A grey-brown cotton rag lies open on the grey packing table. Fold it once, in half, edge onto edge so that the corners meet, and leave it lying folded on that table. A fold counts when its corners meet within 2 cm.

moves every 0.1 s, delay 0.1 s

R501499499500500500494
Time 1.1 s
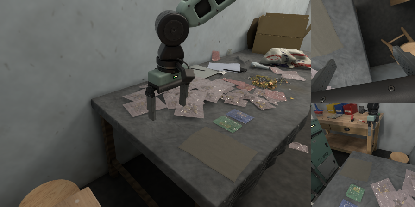C531 R509587374500600500423500436110e583488379

R503501503500496500500
R506504507500489500485
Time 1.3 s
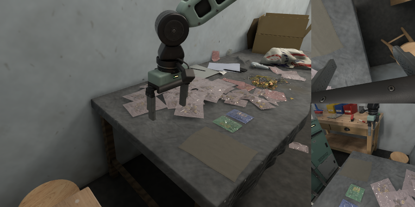C531 R509588374500600500424500435110e583488380

R509509513500481500500
R512513516500475500483
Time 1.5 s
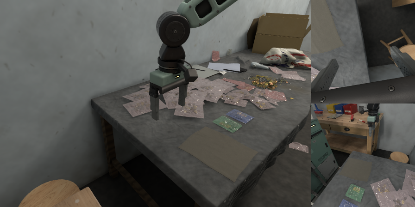C531 R510589376500600500433500426095e584487382

R513516519500471500500
R514518519500468500489
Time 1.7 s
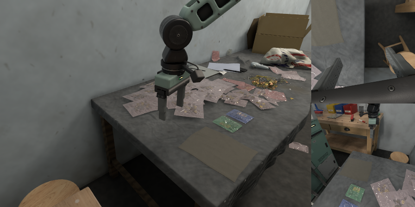C531 R513592380500600500448500414084e585488385

R514520519500468500500
R514521518500467500490
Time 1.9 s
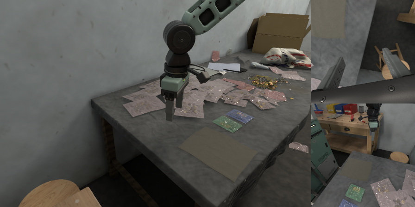C531 R516597384500600500469500405073e585488389

R513522517500467500500
R512523516500467500489
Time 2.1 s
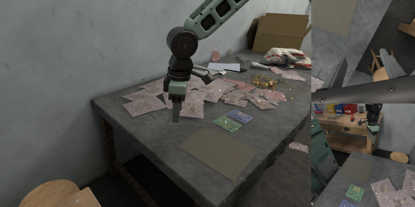C531 R518601388500600500491500400063e585490394

R511525515500467500500
R510526514500467500489
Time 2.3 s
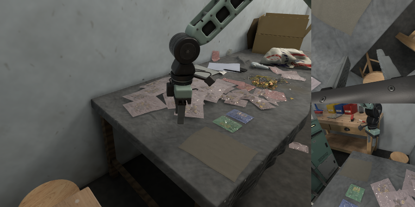C531 R520606391500600500514500401052e585492398

R510527513500468500500
R509527512500467500490
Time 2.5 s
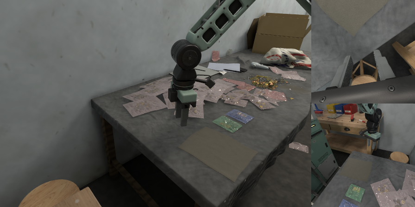C531 R522612393500600500536500407041e584495402

R508527511500467501500
R508527510500467501497
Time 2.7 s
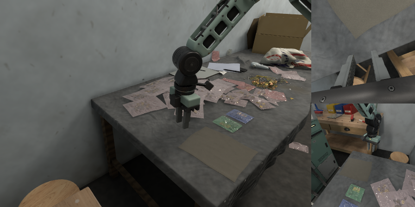C531 R524617396500600500556500417031e583498406

R507528509500468500500
R506529508501468500500
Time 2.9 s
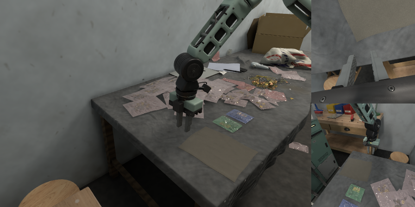C531 R525623398500600500573500432028e582502409

R506529507500469500500e495522518
R505526506500471500500e496521518
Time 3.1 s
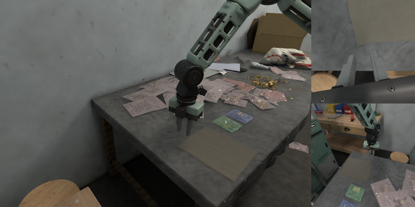C531 R526629399500600500586500449028e581506413

R504521504500476500500e497518514
R502516502500481501500
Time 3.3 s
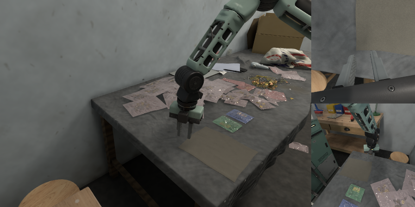C531 R527633400500600500594499465028e580510416

R502511502500488501500
hold
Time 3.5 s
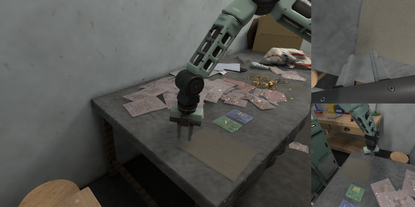C531 R527636401500600499597500475028e580512417

R501500500501499500500
hold
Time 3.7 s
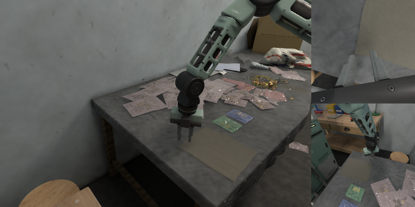C531 R527637401500600500597500476028e580512417

hold
R500499499500500500500
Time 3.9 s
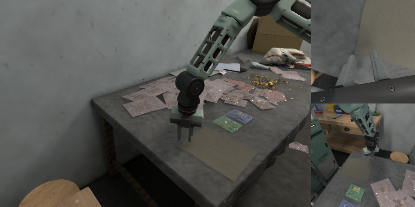C531 R527636401500600500597500476028e580512417

hold
R500506498
R500516497
R499521496
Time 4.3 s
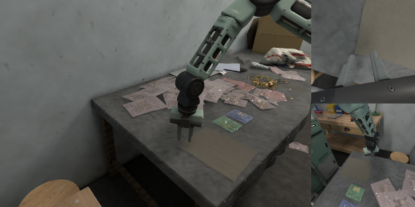C531 R527638401500600500597500476028e578514417

R499520496
R500515498500500500500
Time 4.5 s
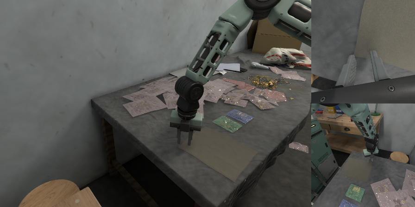C531 R527643400500600500597500476028e576517416

R501510498
R500505499
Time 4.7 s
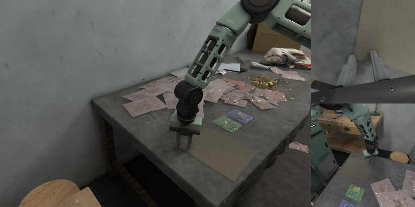C531 R527646400500600500597500476028e575519416

R500503499
hold
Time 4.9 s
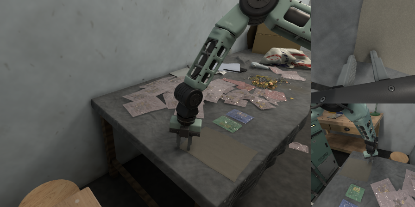C531 R527646400500600500597500476028e575519416

R500503499500500500490
R501502499
R501502499500500500490
R502501499
R503501499
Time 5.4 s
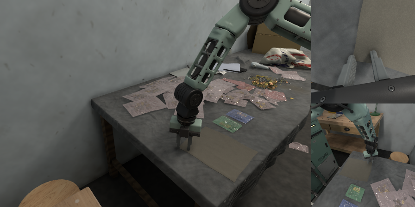C531 R527646400500600500597500476019e575519416

R504502499500500500491
R504502499500500500491
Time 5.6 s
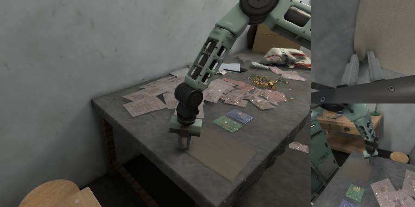C531 R527646399500600500597500476018e575518416

R504502499500500499491
R503502499500500499495
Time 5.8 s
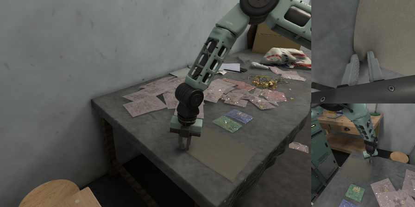C531 R528646399500600500597500476009e575518415

R503502499
hold
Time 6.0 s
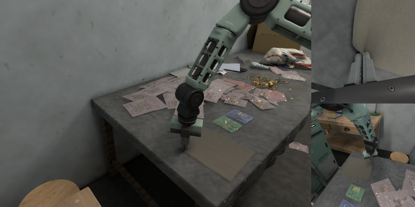C531 R528646399500600500597500476002e575518415

hold
R503502499
Re495495488
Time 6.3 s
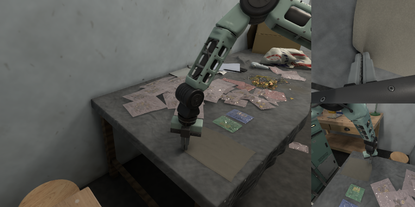C531 R528646399500600500597500476002e575518415

Re491491478
Re490491473
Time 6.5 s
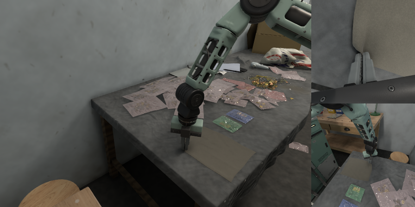C531 R528646399500600500597500476002e573516411

Re491493474
Re491494475
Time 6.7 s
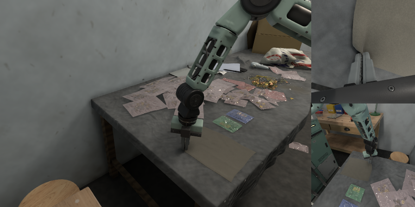C531 R528646399500600500597500476002e572514406

Re491496476
Re492497477
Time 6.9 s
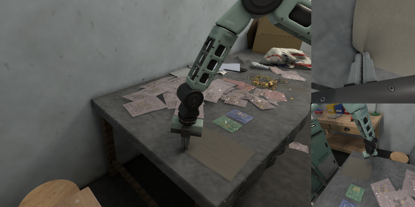C531 R528646399500600500597500476002e570513402

Re493498478
Re493499478
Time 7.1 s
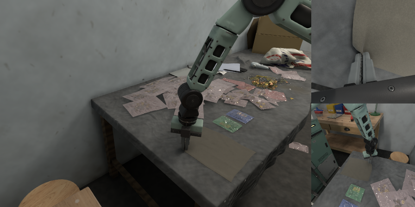C531 R528646399500600500597500476002e569512397

Re494499479
R504496499500500501500
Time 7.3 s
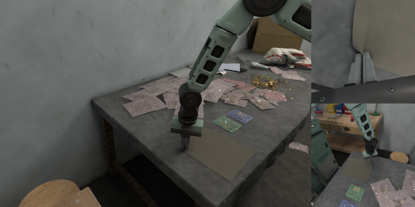C531 R528646399500600500597500476002e568512393

R506488498500501502500e504487490
R511480498501501504500e511478492
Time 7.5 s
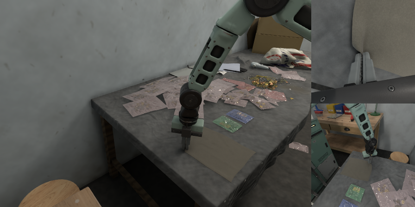C531 R529645399499600500597501475002e569510392

R515475495502500505500
R520478495502500505500
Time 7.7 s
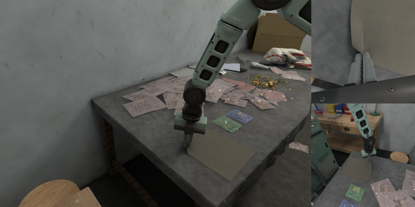C531 R532640398495600501597505475002e572505390

R520483495501500505500
R526492494501500505500
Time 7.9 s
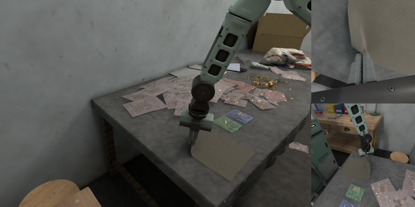C531 R536636397492600502596509475002e575500389

R534500491501500504500
R541505489501501504500
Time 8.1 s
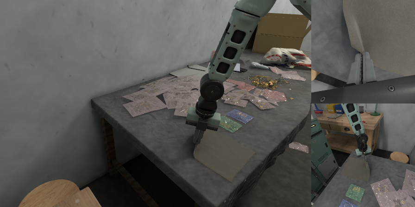C531 R542636396489599503596512475002e576497388

R541507489501502504500
R538508490502504505500
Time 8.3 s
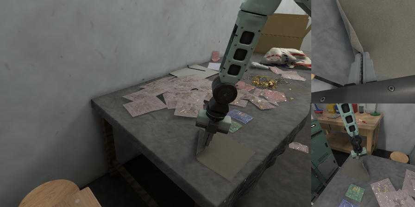C531 R550638394486599503595515474002e577496387

R531507491502506505500
R526505487502510507500
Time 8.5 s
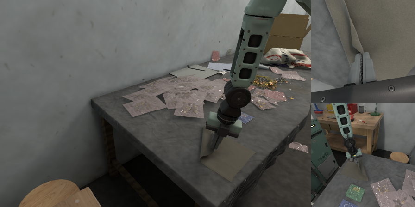C531 R557639392482598505594519471002e576497385

R521503481503514509500
R515502479505517510500
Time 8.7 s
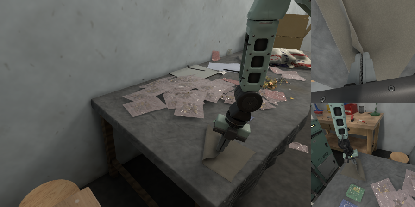C531 R561640389477597509589525463002e574498380

R509500482506517509500
R505500485506517509500e490510464
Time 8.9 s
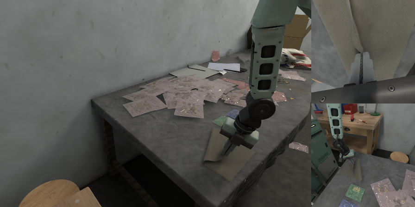C531 R563640385472595515583532454002e572499372

R503501485506517509500e491512464
R501501485507518509500
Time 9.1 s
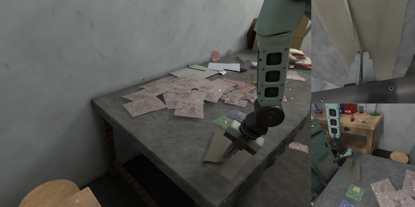C531 R564640382469592523574539446002e570502366

R500501484507518508500
R499500484507518507500
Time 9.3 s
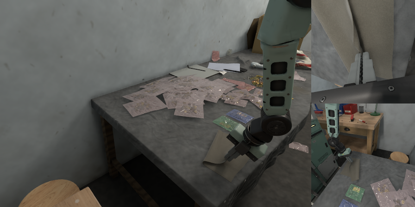C531 R564641379467589531565545439002e570504356

R499501485507517506500
R498501485507517505500
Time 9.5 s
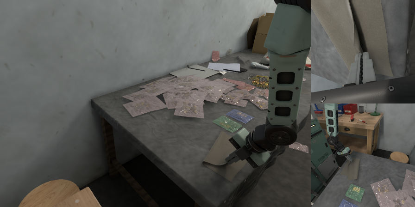C531 R563641376467586539555551434002e570506347

R497501485506518504500
R496501485505517503500
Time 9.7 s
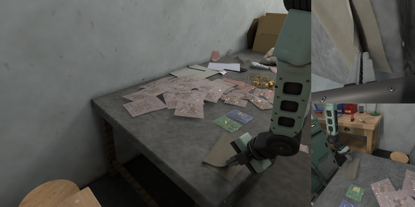C531 R563641373470583546546555430002e572508339

R495503486504517502500e506506477
R496503488502514501500e502505490
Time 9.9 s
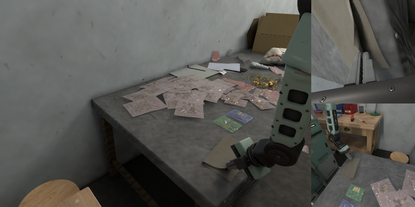C531 R562642371474581552537558427002e574509333

R497503490501512501500
R498502494500507500500
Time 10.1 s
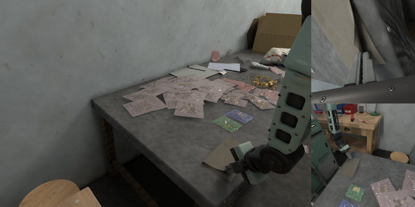C531 R561642369478581554530559425002e574509332

R499501498500504500500
hold
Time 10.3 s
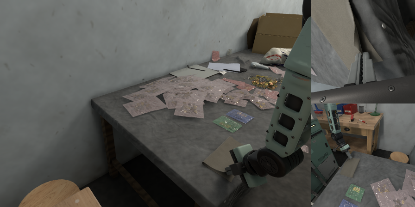C531 R561643368480581555528559424002e574510332

hold
R499498499500500500518
R498496499499500500500
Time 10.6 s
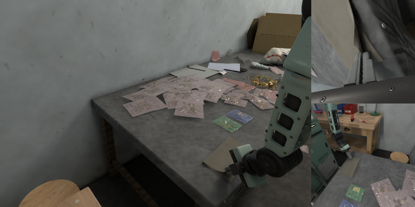C531 R561643368480581555527559424002e574510332

R499492497494500498500
R501487496487500495512
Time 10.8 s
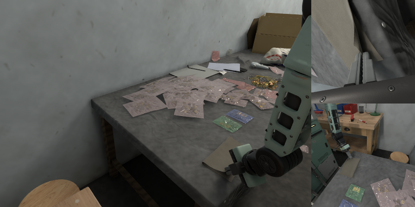C531 R560642368480582554527558423002e574508334

R501486499482500494500
R499489505481500493488
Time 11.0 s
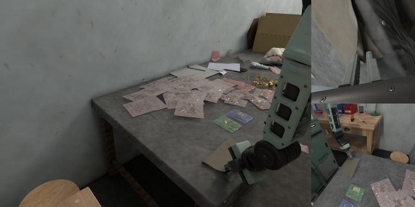C531 R560639367484587546529549418020e576501341

R497497511480500493500
R495503512480500493500
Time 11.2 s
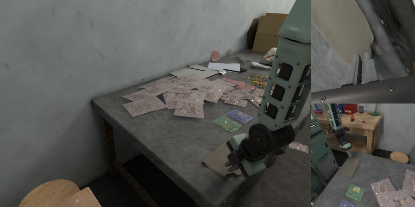C531 R560637368488593534532536412007e576497350

R497510507480500493500
R500514499482500493500
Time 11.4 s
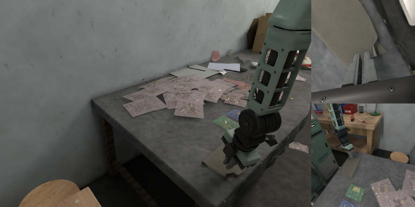C531 R559639371493598521533522408007e575497357

R504515490484500494500
R506514484488499496500e489511526
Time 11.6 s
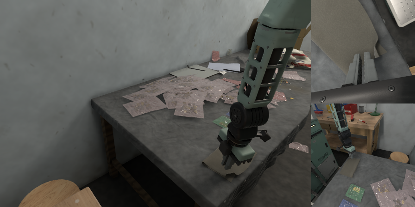C531 R559642370497600509534509406007e573500357

R505512487493500498500e491509536
R503509492e493508531
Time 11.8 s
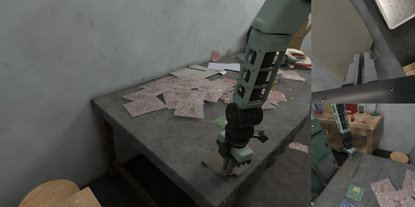C531 R561645367500600501534501406007e571502365

R502505496e496505517
R501502497500500500497e498502507
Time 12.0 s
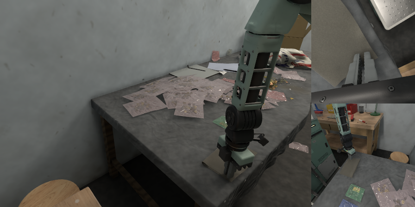C531 R561646366500600500534500406007e570502369

hold
hold
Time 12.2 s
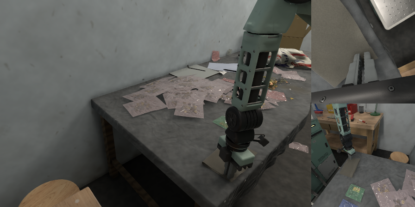C531 R561646366500600500534500406006e570502369

hold
R500502500500500500508
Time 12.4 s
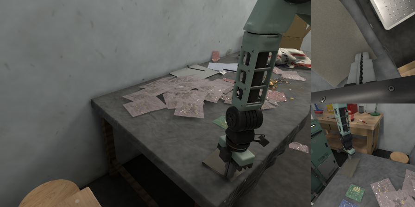C531 R561646365500600500534500406000e570502369

hold
hold
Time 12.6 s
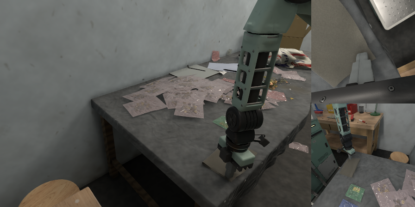C531 R561646365500600500534500406000e570502370

hold
R501491500500500500495
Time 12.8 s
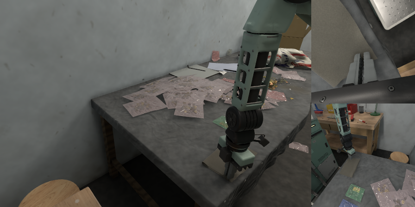C531 R561646366500600500534500406005e570502370

R500478499500500500540
R499462499501500500540
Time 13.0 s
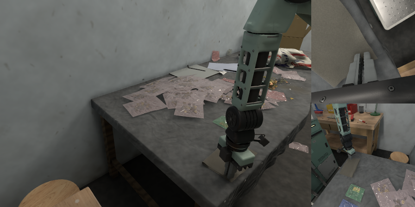C531 R561644366500600499534499406005e573499361

R500452499501500500540
R501447499500500500540e543468457
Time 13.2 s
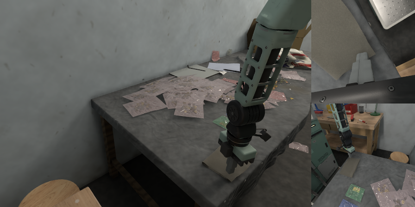C531 R561636366500600500534500406019e580493348

R501449500500500500540
R501458499500500500540
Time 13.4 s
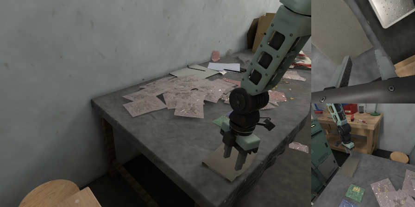C531 R561626365500600499534500406046e589487342

R501470500501501499540
R500484500501501499540
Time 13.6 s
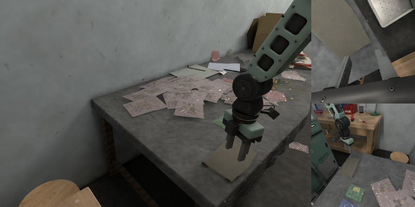C531 R561618365500600499534499406076e594483340

R500494500500500500524
hold
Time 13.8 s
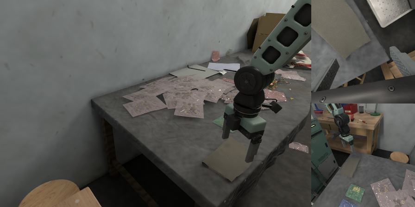C531 R561615365500600500534500406110e595483340

hold
hold
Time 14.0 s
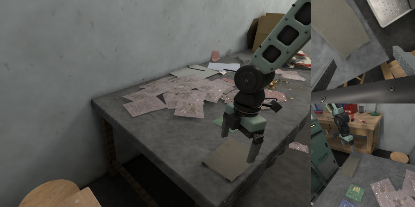C531 R561615365500600499534499406110e595482340

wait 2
R499480500
R500461499e532482493
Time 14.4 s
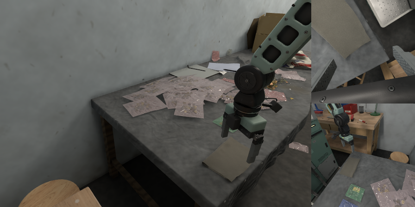C531 R561615365500600500534499406110e597481340

R500458499
R501470499
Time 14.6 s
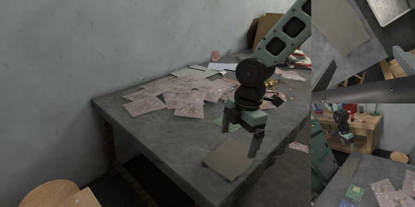C531 R561606365500600499534499406110e604477338

R500484500
hold
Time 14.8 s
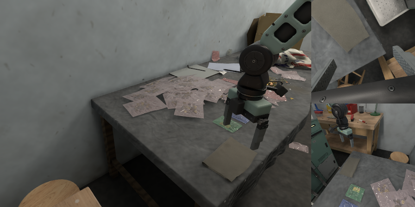C531 R561601365500600499534500406110e608475339

hold
hold
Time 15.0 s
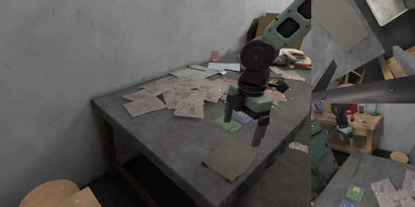C531 R561600365500600499534499406110e608475339

hold
hold
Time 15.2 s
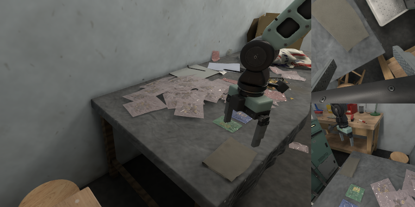C531 R561600365500600499534500406110e608475339

hold
hold
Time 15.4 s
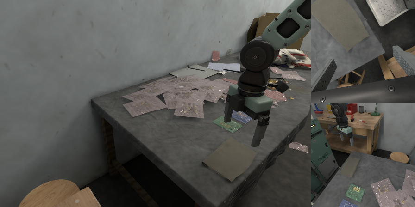C531 R561600365500600499534500406110e608475339

hold
hold
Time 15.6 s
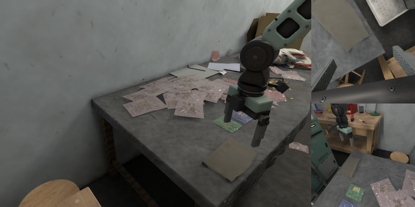C531 R561600365500600499534500406110e608475339

done
